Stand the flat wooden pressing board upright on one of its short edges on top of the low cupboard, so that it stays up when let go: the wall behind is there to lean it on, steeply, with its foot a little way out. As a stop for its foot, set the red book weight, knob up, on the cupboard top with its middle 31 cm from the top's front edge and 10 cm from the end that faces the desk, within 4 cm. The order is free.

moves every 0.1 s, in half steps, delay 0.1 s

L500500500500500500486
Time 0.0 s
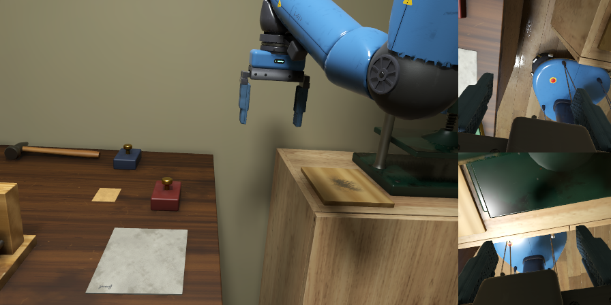C518 R634531454500600501600500506094e656499381 L523537424500600501600500506094e553504354

L509502511502500500500
L522506531506500500500
L540512556512500501500
L557516577516500501500
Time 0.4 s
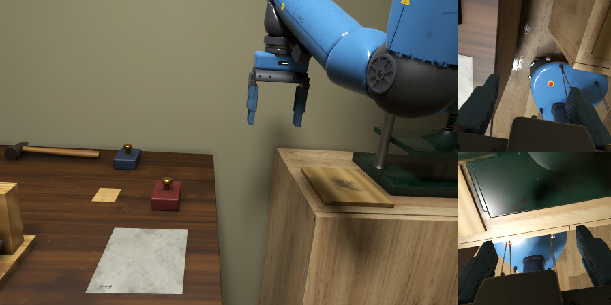C518 R634531454500600501600500506094e656499381 L528539431500600505600500506080e553504356

L568520588518500501500
L570522594520500501500
L564520594520500501500
L560518594520500501500
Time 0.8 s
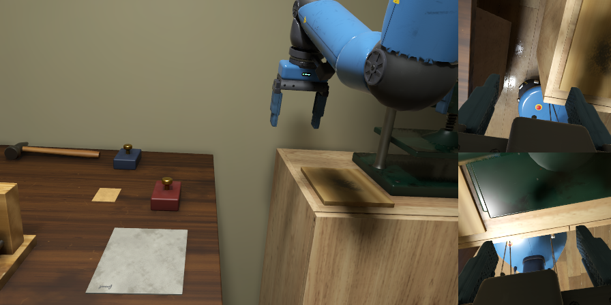C518 R634532454500600501600500506094e656499381 L543544452499598519600500506080e555503363

L560518592520500501500
L562520592520500501500
L564520590520500501500
L566518588520500501500
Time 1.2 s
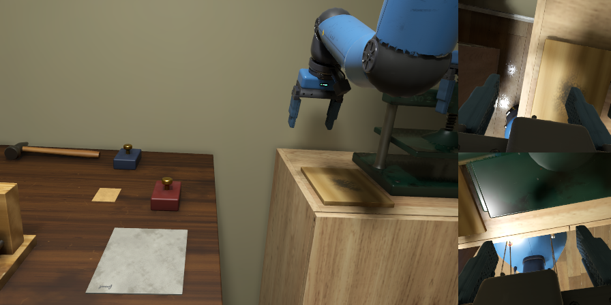C518 R634532454500600501600500506094e656499381 L556549472498595532600501506080e558500373

L566524588520500501500
L561532586520500501500
L555534577518500499500
L546532563514500499500
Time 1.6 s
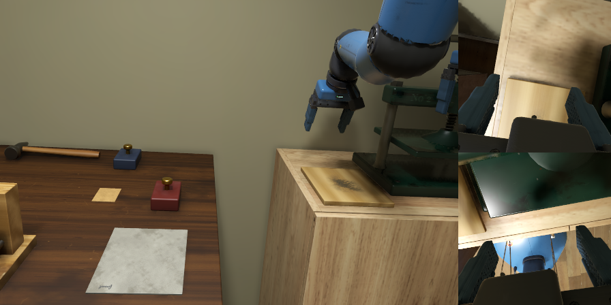C518 R634532454500600501600500506094e656499381 L570555491497589545600500506080e563494385

L533524544512500501500
L522516529508502501500
R500498498 L511508513504502500500
hold
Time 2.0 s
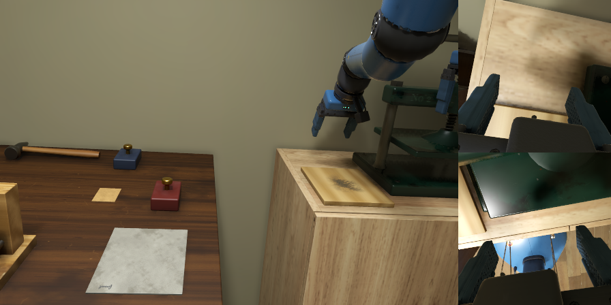C518 R634532454500600501600500506094e656499381 L575559498497587550600500506080e565490392

L500500500
hold
hold
R500506500 L500504500
R500520500e500518500 L500518500e500518500
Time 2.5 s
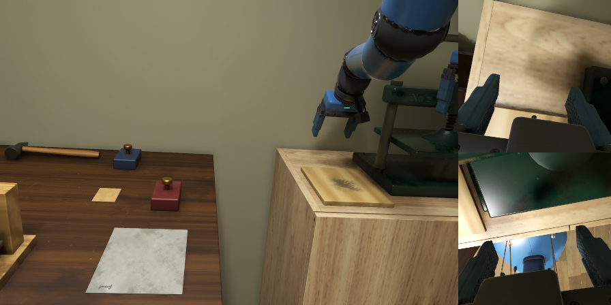C518 R634532454500600501600500506094e656499381 L575560498497586550600500506080e565490392

R500534500e500536500 L500534500e500536498
R500540500e500544500 L500542498e500544498
R500536500e500540502 L500536500e500542498
R500524500e500530502 L500524500e500530498
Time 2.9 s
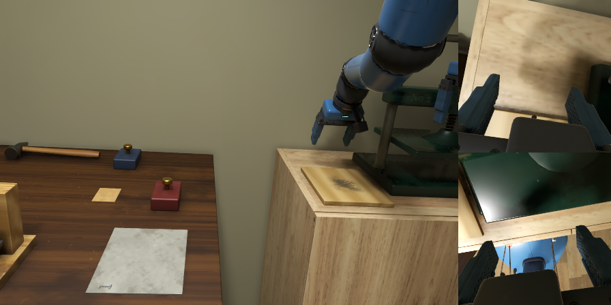C518 R634539454500600501600500506094e656507381 L575567498497586550600500506080e565499392

L500508500
hold
hold
hold
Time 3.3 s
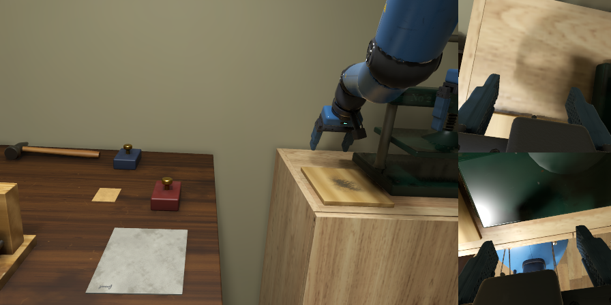C518 R634541454500600501600500506094e656508381 L575569498497586550600500506080e565500392

hold
L500520500
L500542498
L502552498
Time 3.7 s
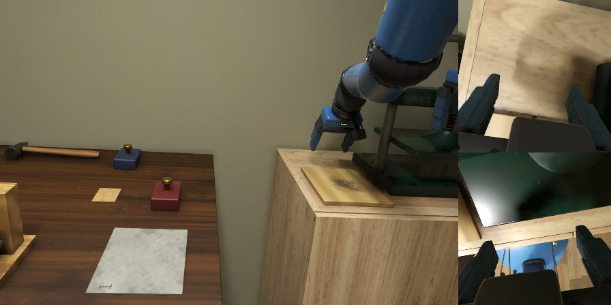C518 R634541454500600501600500506094e656508381 L575573498497587550600500506080e566499393

L504550496
L504530472
L503506446
L502498432
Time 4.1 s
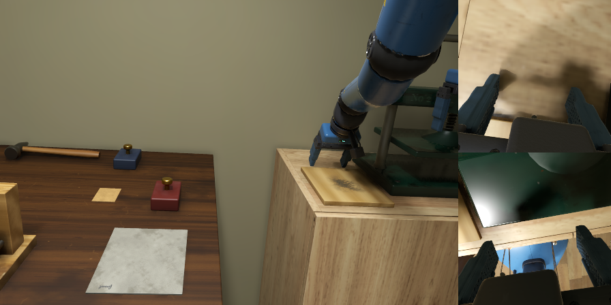C518 R634542454500600500600500506094e656508381 L576581494497587550600500506080e566502389

L502498430
L502502432
L504504438
L503502446
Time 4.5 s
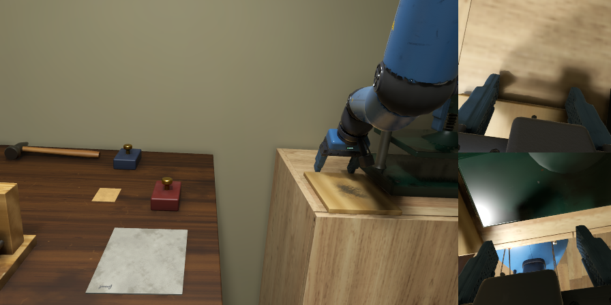C518 R634541454500600501600500506094e656508381 L577581479497586551600500506080e564510372

L501502454
L502502460
L502498466500502500500
L501472478500510506500
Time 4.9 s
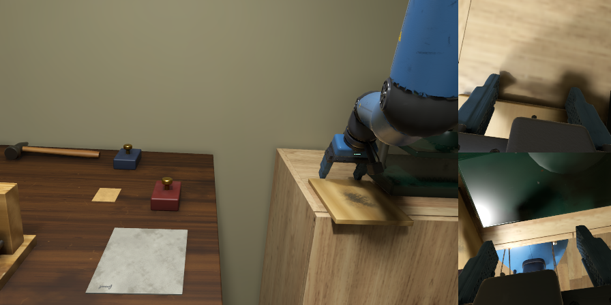C518 R634541454500600500600500506094e656508381 L577581469497586551600500505080e562513363

L500446492501518514500
L500440494503524518500
L499448486503526522500
L500470470503528522500
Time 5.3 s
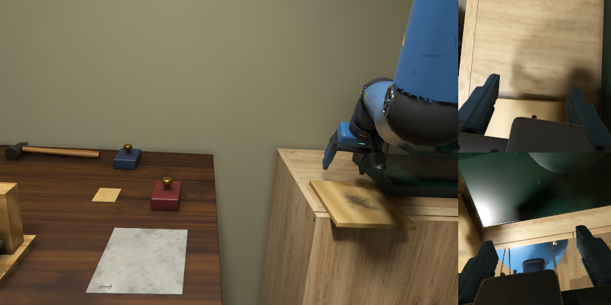C518 R634541454500600500600500506094e656508381 L577570467496585553599511491080e561514358

L499490458503528522500
L499500452503528522500
L499500450503528522500
L501500450503528520500
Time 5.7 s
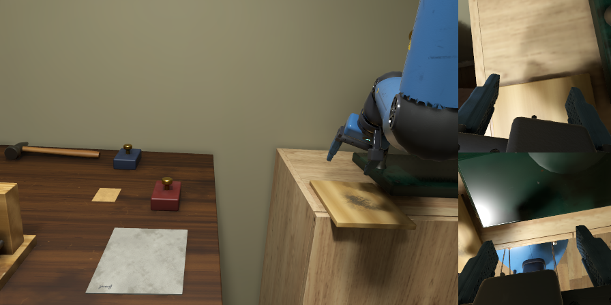C518 R634541454500600500600500506094e656508381 L577567457493583556591528470080e559515346

L503500452503526520500
L503504454503526522500
L505504454503528522500
L505502454503528522500
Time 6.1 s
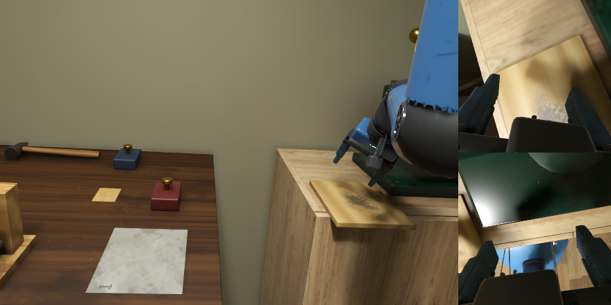C518 R634541454500600500600500506094e656508381 L578568447492580559577543453080e555515335

L503500454501528522500
L503500454501528520500
L505500452503528520500
L503500452503528522500
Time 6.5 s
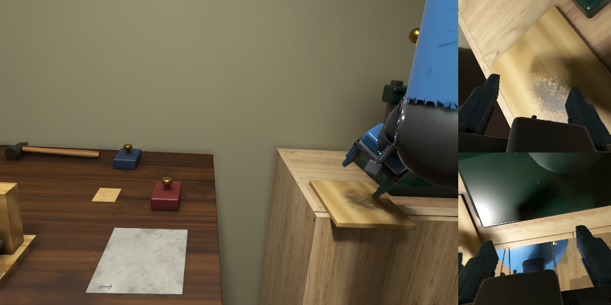C518 R634541454500600501600500506094e656508381 L579568436492578562557555439080e550513326

L503500454503528522500
L503500454503528520500
L503500452503528520500
L501498454503528520500
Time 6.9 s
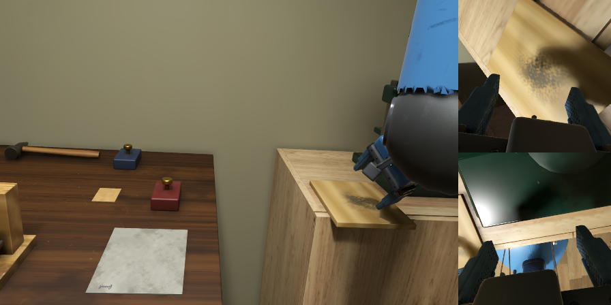C518 R634541454500600501600500506094e656508381 L579568425494575566533564431080e542510317

L501498456503526520500
L502498464503522518500
L502500472501518514500
L503502480500512508500
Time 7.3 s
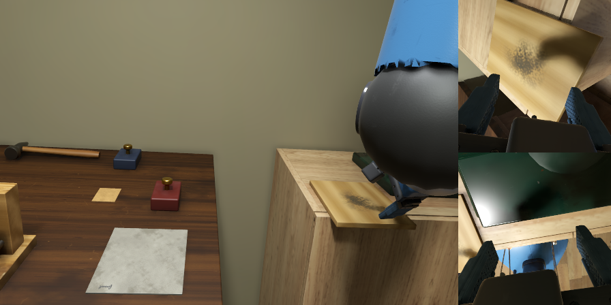C518 R634541454500600501600500506094e656508381 L580567416496572569510569428080e535507313

L503500488500506504500
L502500494500504502500
L500500498
hold
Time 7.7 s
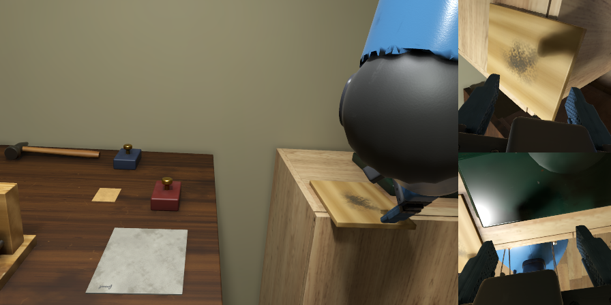C518 R634541454500600501600500506094e656508381 L580568414497572569504569428080e534507313

hold
L498522500504500502500
L496548502510500501500
L494564506514500501500
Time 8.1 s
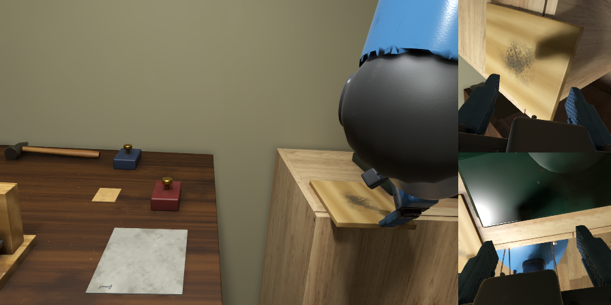C518 R634541454500600501600500506094e656508381 L580573414496570572503572430080e534507314

L495566512518502501500
L496546526524502501500
L496520538526500500500
L498504540526500500500
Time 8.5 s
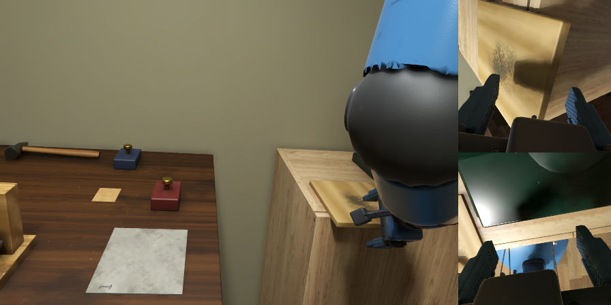C518 R634541454500600501600500506094e656508381 L579583420496556583502583444080e538509318

L498498532522500501500
L501482516512500501500
L504466504
L504452504
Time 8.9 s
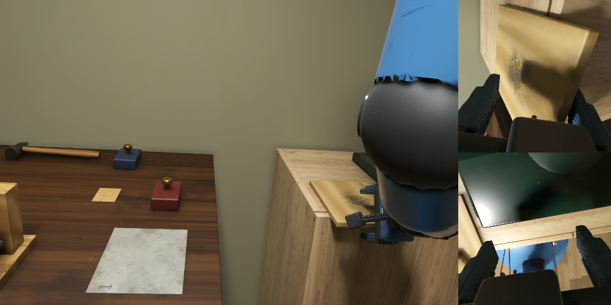C518 R634541454500600500600500506094e656508381 L579579424496547588502588453080e539510319

L500444508
L501438512
L501438514
L499452512
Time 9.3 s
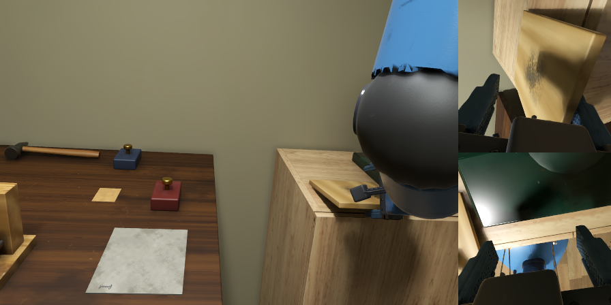C518 R634541454500600501600500506094e656508381 L579566427496548588502588452080e538509315

L499468508502500500500
L498484504
hold
hold
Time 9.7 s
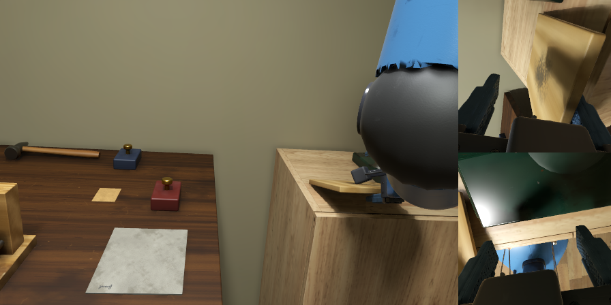C518 R634541454500600501600500506094e656508381 L579562428496547588502588453080e538508314

hold
L502500500500500500460
L502500500500500500460
L500498500500500500460
L500498500500500500460
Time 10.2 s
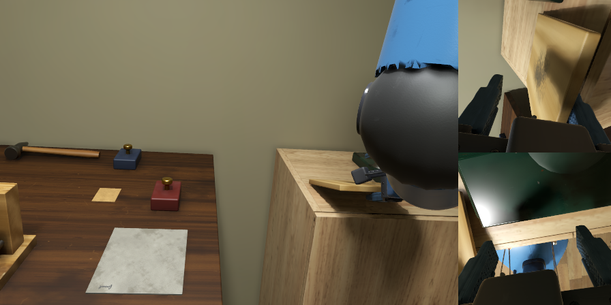C518 R634541454500600501600500506094e656508381 L579562428496547588502588453059e538508314

L500500500500500500460
L500500500500500500460
L500500500500500500470
hold
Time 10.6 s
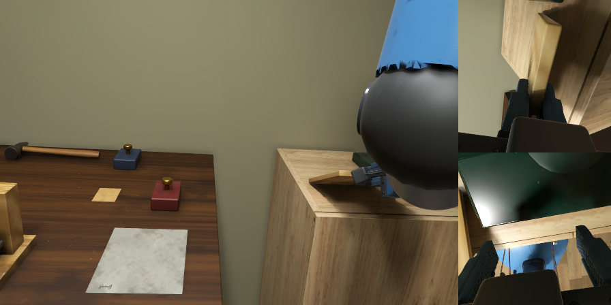C518 R634541454500600501600500506094e656508381 L579562428496547588502588453016e538508314

hold
hold
L500488502
L498470506
L499460510
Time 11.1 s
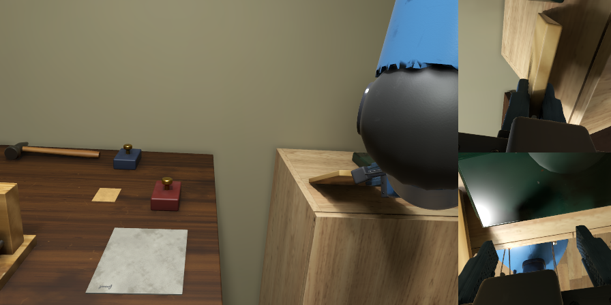C518 R634541454500600500600500506094e656508381 L579561428497548588502588452016e538508314

L499460508
L500470506
L500486502
hold
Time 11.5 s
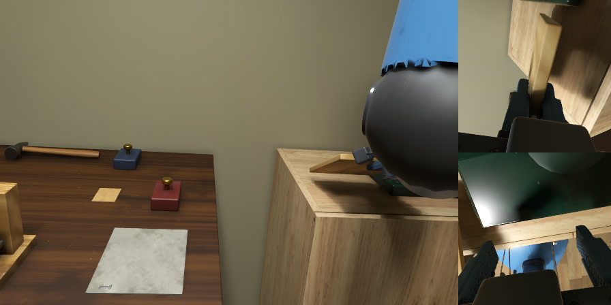C518 R634541454500600501600500506094e656508381 L579554430497548588502588452016e538508313

hold
hold
L497490518496500500500
L494480538488500499500
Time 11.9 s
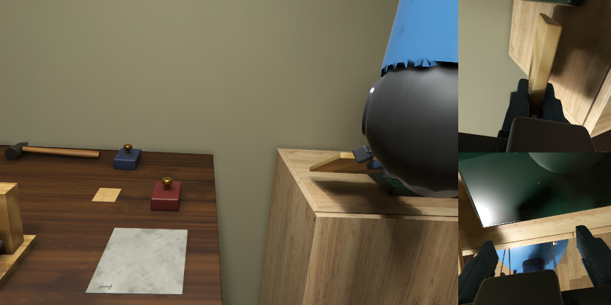C518 R634541454500600501600500506094e656508381 L578553431497549587502587451016e540508313

L494470564482498499500
L495462584478498499500
L492462591474500500500
L488466591474500500500
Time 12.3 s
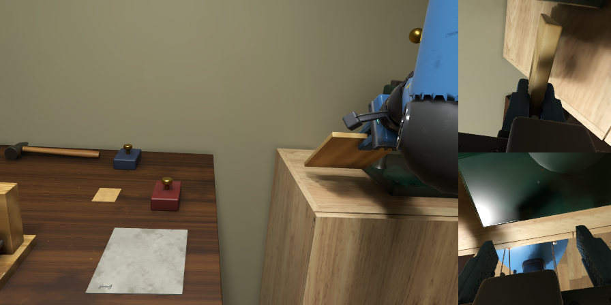C518 R634541454500600501600500506094e656508381 L577546448497565576503576435016e553514328

L490470593474500498500
L492470593474500498500
L488468593476500499500
L486470593476500499500
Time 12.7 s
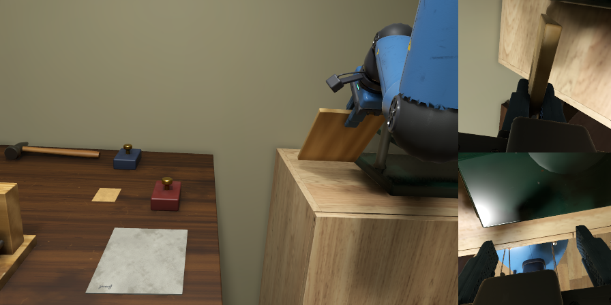C518 R634541454500600501600500506094e656508381 L574540469498580560504561420016e561514357

L488474595476498499500
L492480595476498499500
L496480598476500499500
L498478598476500499500
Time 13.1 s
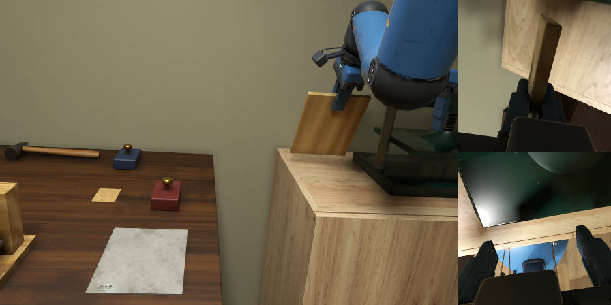C518 R634541454500600501600500506094e656509381 L572537491498591542505542410016e564502388

L495478588478500499500
L493484573482500499500
L493504545490498499500
L495522518496498500500
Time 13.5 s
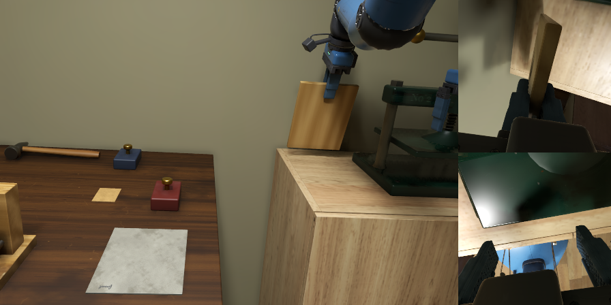C518 R634542454500600500600500506094e656508381 L571535507499596528505528404016e564484410

L498526506500500500500
L500518502
L502514500
L504510500
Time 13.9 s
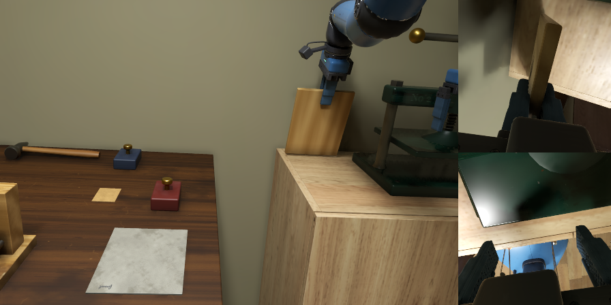C518 R634541454500600501600500506094e656508381 L571540508499596528505528404016e564483411

L502504500
hold
hold
L500500498500500500536
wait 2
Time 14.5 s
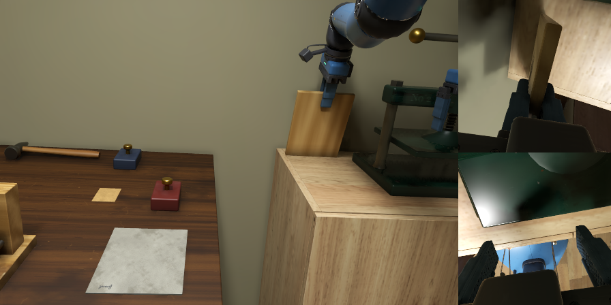C518 R634541454500600501600500506094e656508381 L571541508499596528505528404016e564483411

hold
L500500500
hold
hold
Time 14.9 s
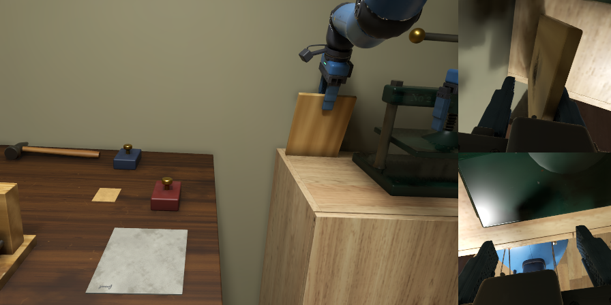C518 R634541454500600501600500506094e656508381 L571541508499596528505528404052e564483412

hold
L500496504504500502500
L501494510512500501500
L499490518520500501500
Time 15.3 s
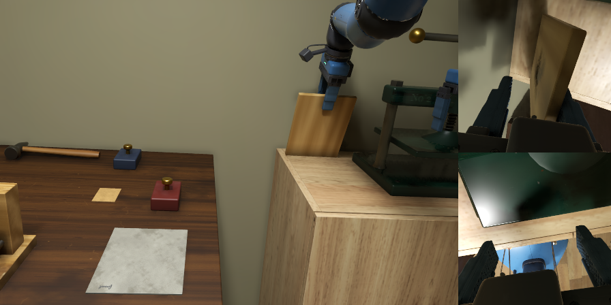C518 R634541454500600500600500506094e656508381 L571540509498595532505532405052e564484410

L498486528530500502500
L498486534536500502500
L498492538536500502500
L498498536534500502500
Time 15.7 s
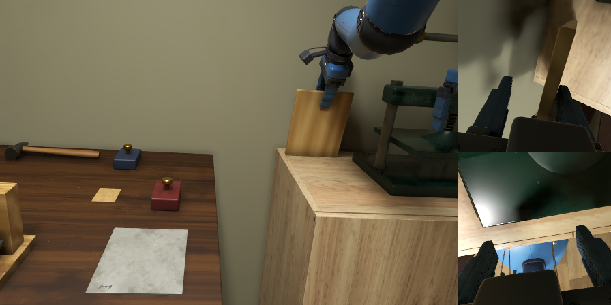C518 R634541454500600501600500506094e656508381 L571538516497584554505554416052e564490405

L500500530528500502500
L500500530520500501500
L498500532
L496496530504500500500
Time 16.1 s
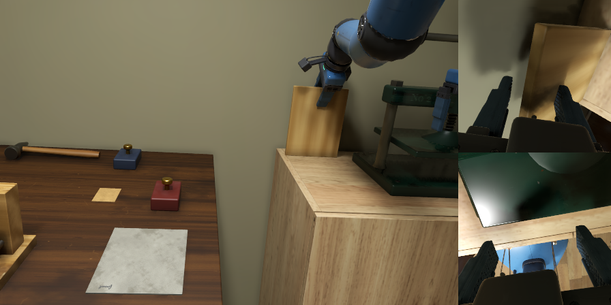C518 R634541454500600501600500506094e656508381 L571538523497575566504566425052e564490405

L496490526
L497490518
L501486510
L500482498
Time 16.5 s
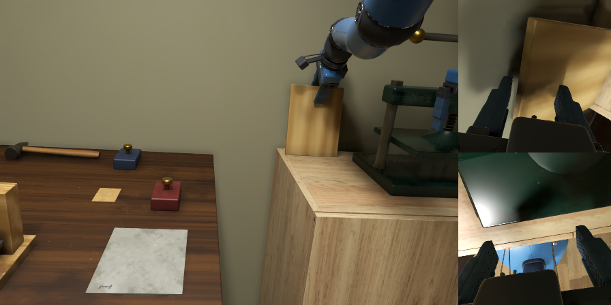C518 R634541454500600501600500506094e656508381 L570536528497574567504567426052e564486409

L499482488
L496482474
L493476458
L493478454
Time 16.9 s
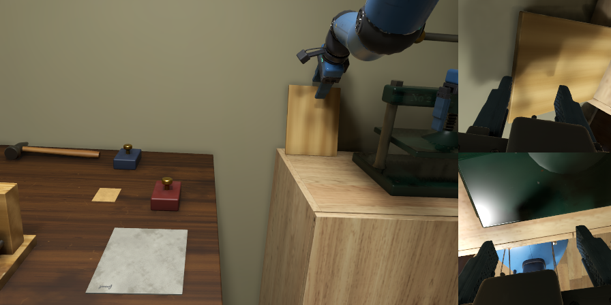C518 R634542454500600500600500506094e656508381 L569532522497574567504567426052e564492403

L494484466
L497490482
L500496492
hold
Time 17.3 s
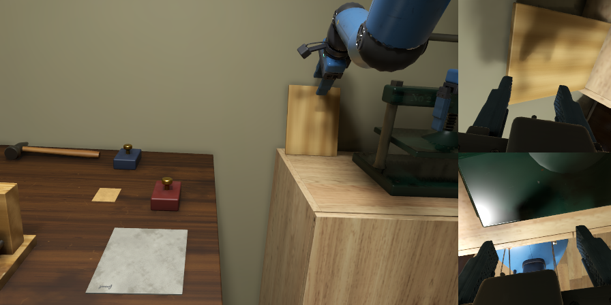C518 R634541454500600501600500506094e656508381 L568529517497574567504567426052e563495399

hold
hold
L483506485500494496500
L464514468497486490500
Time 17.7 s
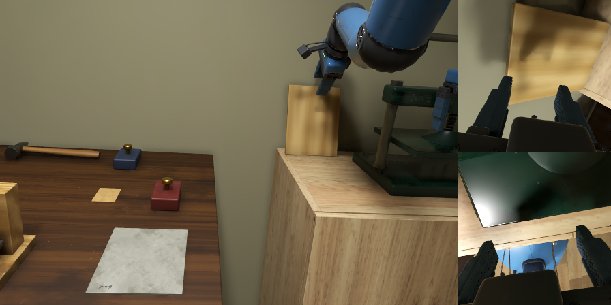C518 R634541454500600500600500506094e656508381 L567530516496574567506567426052e562496398

L443522451497480484500
L428526442499474482500
L424530437499472480500
L424530437497470478500
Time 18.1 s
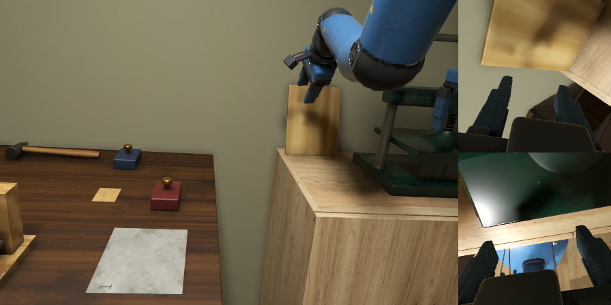C518 R634541454500600500600500506094e656508381 L552535504495576565529563428052e557503387

L428534436497470478500
L428536436497472480500
L428534436497472480500
L426532434497470478500
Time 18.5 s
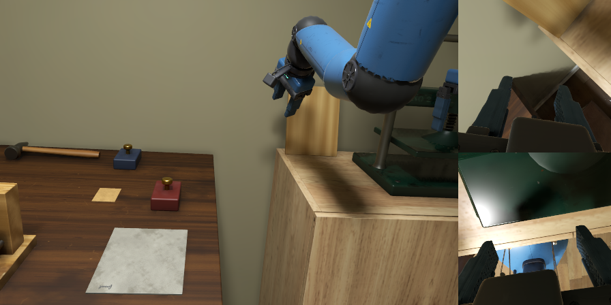C518 R634541454500600500600500506094e656508381 L536543490493579561554555436052e553509375

L421532429497470478500
L421530427497470480500
L421530427499472480500
L423532429499472480500
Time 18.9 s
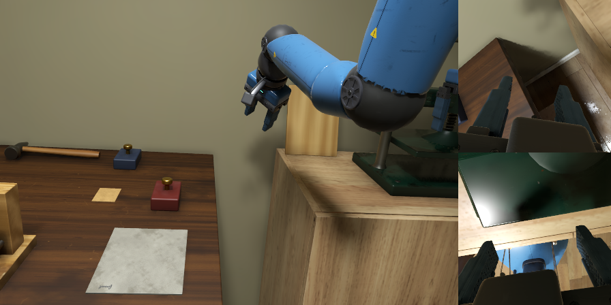C518 R634541454500600501600500506094e656508381 L519550474493581558575543450052e550512364

L426530430497470478500
L426528432497470478500
L426528434497472480500
L428526434497472480500
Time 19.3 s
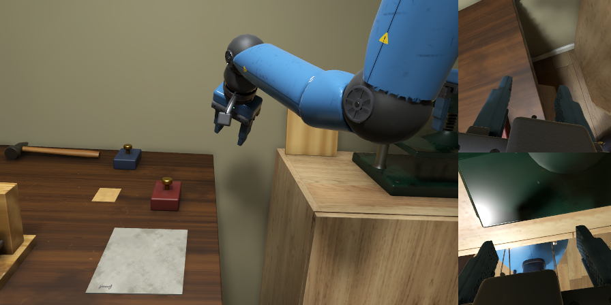C518 R634541454500600501600500506094e656508381 L502557458494583555590528468052e548513358

L426528432497470478500
L424530431497470480500
L424528431497472480500
L428526434497472480500
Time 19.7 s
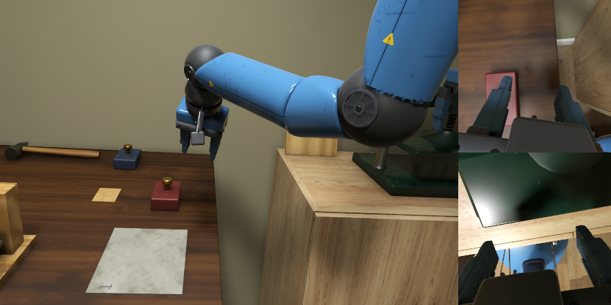C518 R634541454500600501600500506094e656508381 L485563443496585553599512489052e544513356

L439524446497476484500
L451520459497482486500
L468512472497486490500
L481504483498492496500
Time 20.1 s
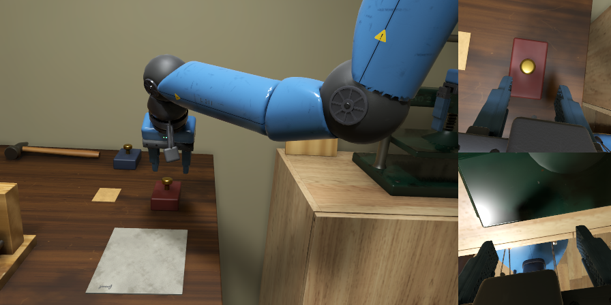C518 R634541454500600501600500506094e656508381 L474568433498586551600500504052e540512356

L492500493
L498500498500498500500
hold
hold
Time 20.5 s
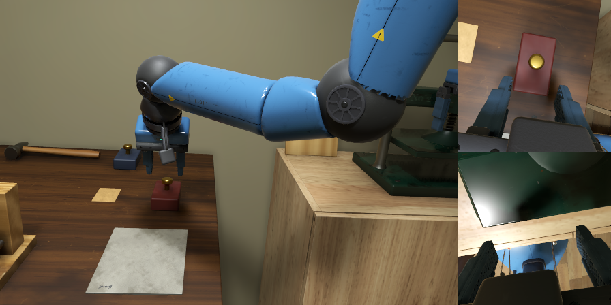C518 R634541454500600501600500506094e656508381 L473568432497586550600500506052e539512356

L503512510
L503526522
L500532530
L496534534
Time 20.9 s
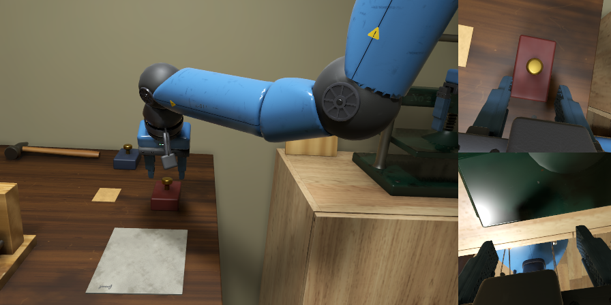C518 R634541454500600501600500506094e656508381 L473573436497586550600500506052e537511358

L498534532
L500534528
L499524522
L499514514
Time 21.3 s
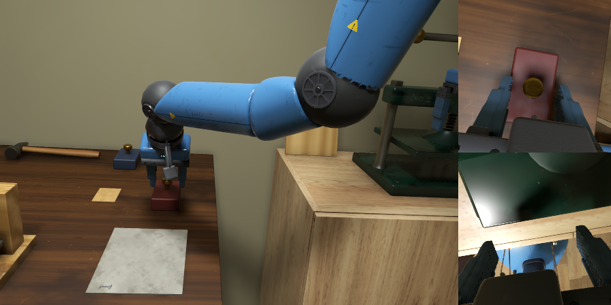C518 R634541454500600501600500506094e656508381 L473580443497586550600500506052e533509363

hold
hold
L500500500
L500500500
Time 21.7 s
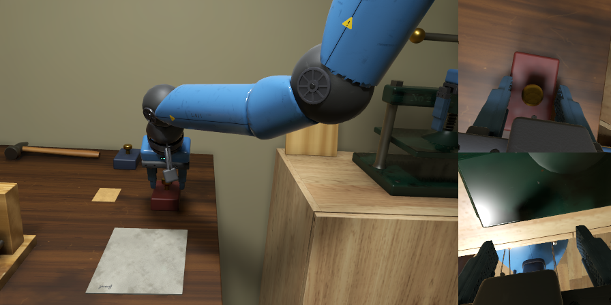C518 R634541454500600501600500506094e656508381 L473581444497586550600500506052e533509364

L500498500500500500460
L500498500500500500460
L500500500500500500460
hold
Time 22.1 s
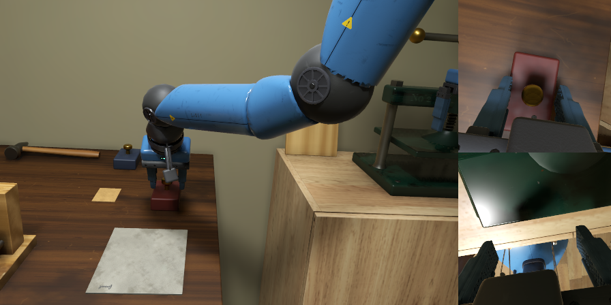C518 R634541454500600501600500506094e656508381 L473581444497586550600500506047e533509364

L500500500500500500460
L500500500500500500468
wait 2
L502496500
L502474498
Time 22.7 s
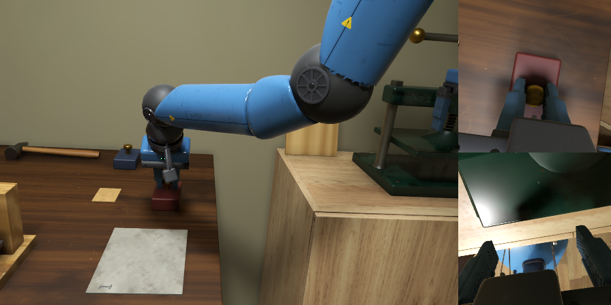C518 R634541454500600501600500506094e656509381 L472581444497586550600500506024e533509364

L502448496
L500418504
L506404504
L510420505
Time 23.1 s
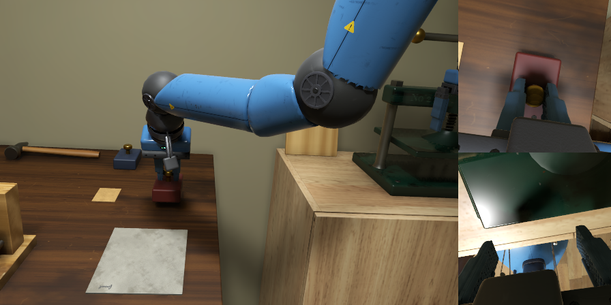C518 R634542455500600500600500506094e656509381 L473571443498587549600499506024e536510362

L509446509
L506472508
hold
hold
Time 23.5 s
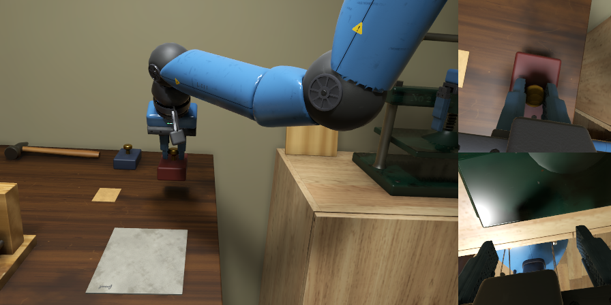C518 R634541454500600500600500506094e656508381 L475563445497587550600500506023e536510362

hold
L500486496
hold
L502486496
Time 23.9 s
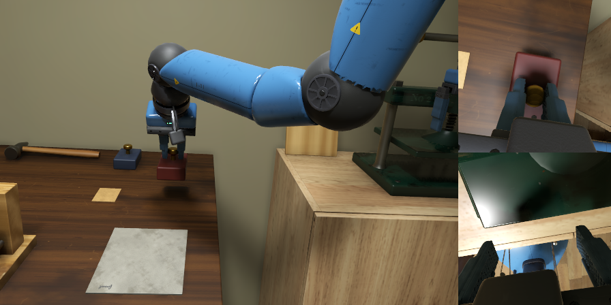C518 R634541454500600500600500506094e656508381 L475563445497587550600500506023e536510362

L502484496
L502486496
hold
hold
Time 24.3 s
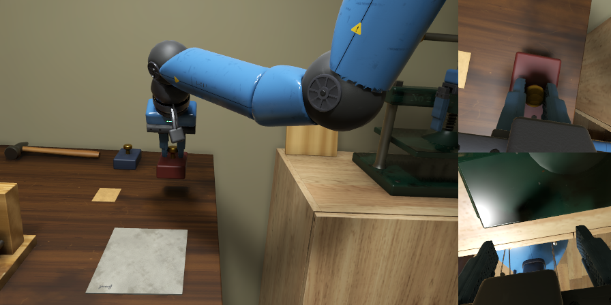C518 R634542454500600500600500506094e656508381 L475562445497587550600500506023e536510362

L506490498
L523490509
L543490521
L570492538
L589492549
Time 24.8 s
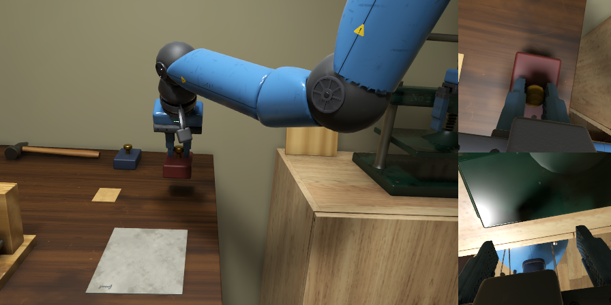C518 R634541454500600500600500506094e656508381 L481563448497587550600500506023e540511362

L597490552502502500500
L597488552
L593488552
L593492548
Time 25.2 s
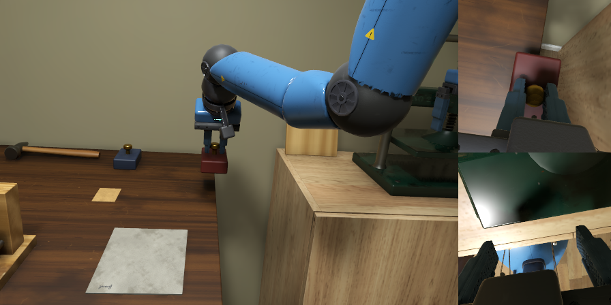C518 R634542454500600500600500506094e656508381 L502563461497587550600500505023e546512363

L597490548
L599488550
L597490552
L595492552
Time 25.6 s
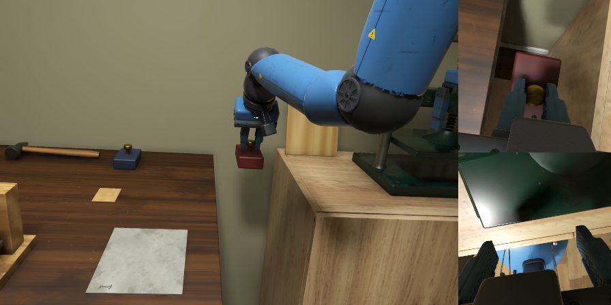C518 R634542454500600500600500506094e656508381 L524563473497587550600500505023e550511368

L595494548
L593490548
L593490548
L593486552
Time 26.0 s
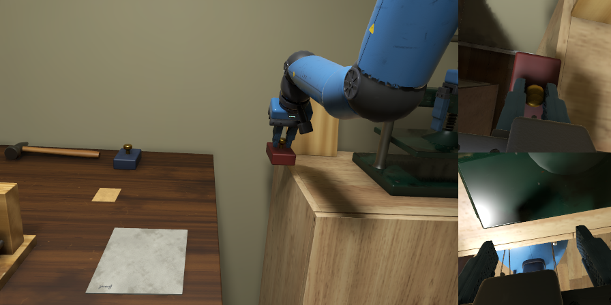C518 R634542455500600500600500506094e656508381 L545564485497587550600500505023e555508377

L593488552
L589488551
L573492544
L555496539
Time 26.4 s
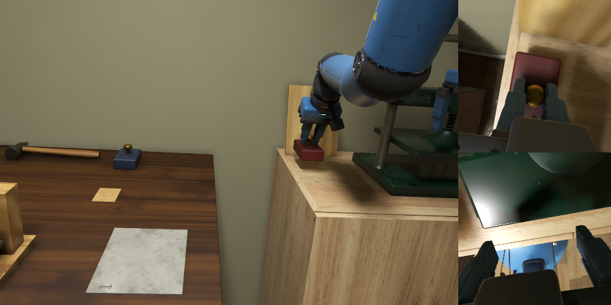C518 R634542455500600500600500506094e656508381 L565564497497587550600500505023e562502390

L534510532
L518520525
L505522516
L501516512
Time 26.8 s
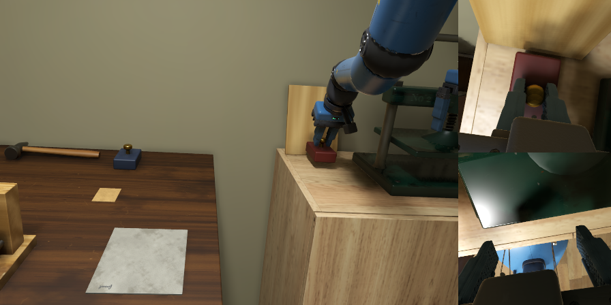C518 R634542455500600500600500506094e656509381 L572570504498587550600500505024e565495400

L498508506
L498500502
L498494498
hold
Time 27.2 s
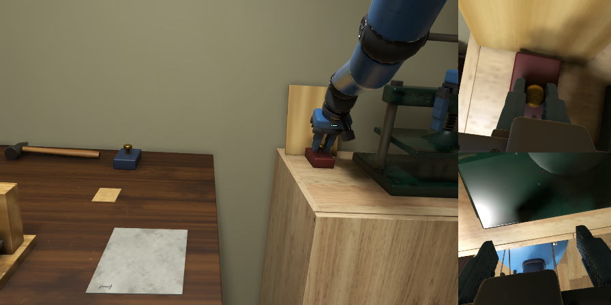C518 R634542455500600500600500506094e656508381 L572573506498587550600500505024e565491403

hold
L500492498
hold
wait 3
L500498500500500500523
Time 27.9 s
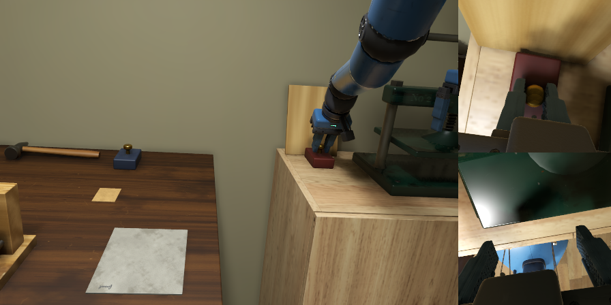C518 R634542454500600500600500506094e656508381 L572573506498587550600500505023e565491403

hold
hold
hold
hold
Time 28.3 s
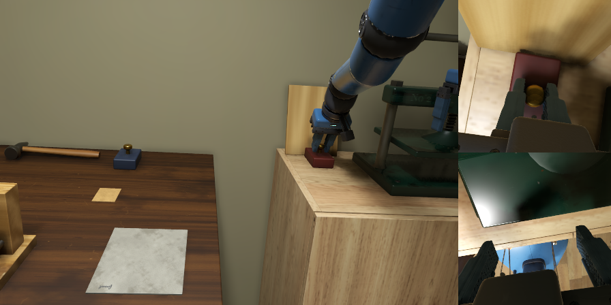C518 R634541454500600501600500506094e656508381 L572573507498586550600500505038e565491404

hold
L502492494
L501474488
L499456478
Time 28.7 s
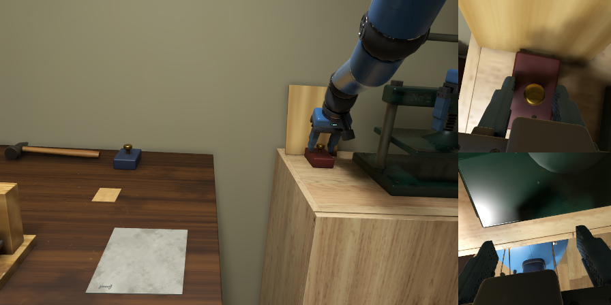C518 R634542454500600500600500506094e656508381 L572571506498586550600500505046e565494401

L496440468
L491434452
L490436438
L492446436
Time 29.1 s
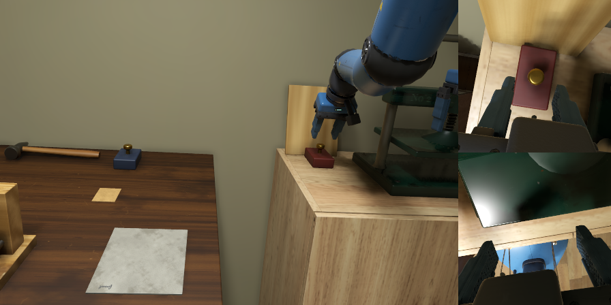C518 R634542454500600500600500506094e656508381 L571558497498586550600500505046e563504386

L493458446
L494472462
L495482476
L495492488
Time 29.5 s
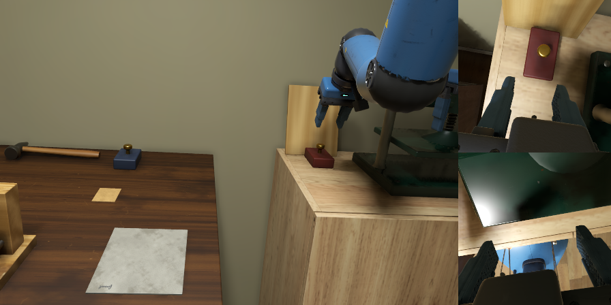C518 R634541454500600501600500506094e656508381 L570549486498586550600500505046e562508378

L498496496
hold
hold
L500500500
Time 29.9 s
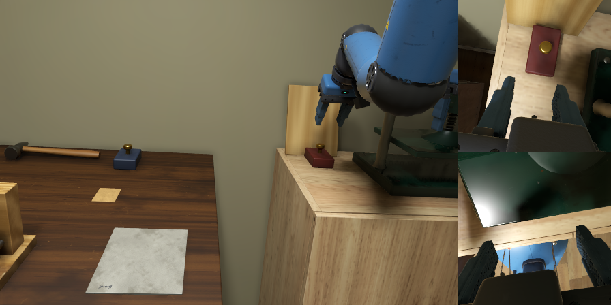C518 R634541454500600501600500506094e656508381 L569549486498587550600500505046e562508378

hold
hold
L500502502
L500504502
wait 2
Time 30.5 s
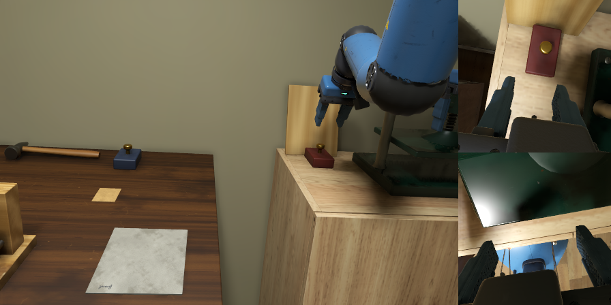C518 R634541454500600501600500506094e656508381 L569549486498587550600500505046e562508378

hold
hold
hold
hold
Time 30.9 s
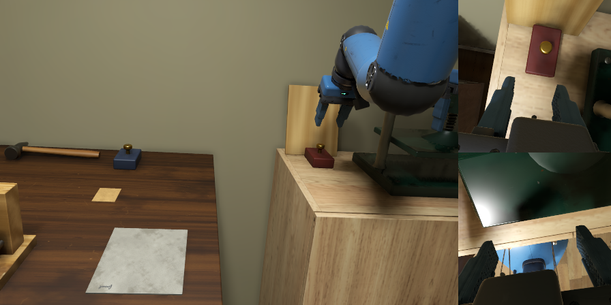C518 R634541454500600501600500506094e656508381 L569549486498587550600500505046e562508378

hold
hold
hold
hold
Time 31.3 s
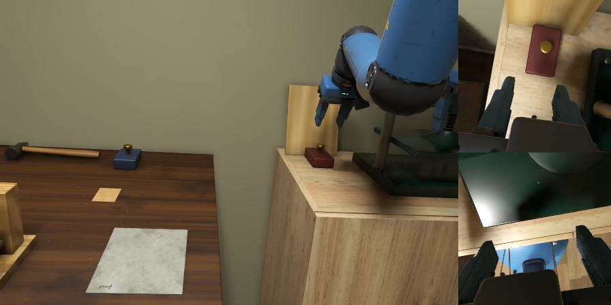C518 R634541454500600501600500506094e656508381 L569549486498587550600500505046e562508378

done
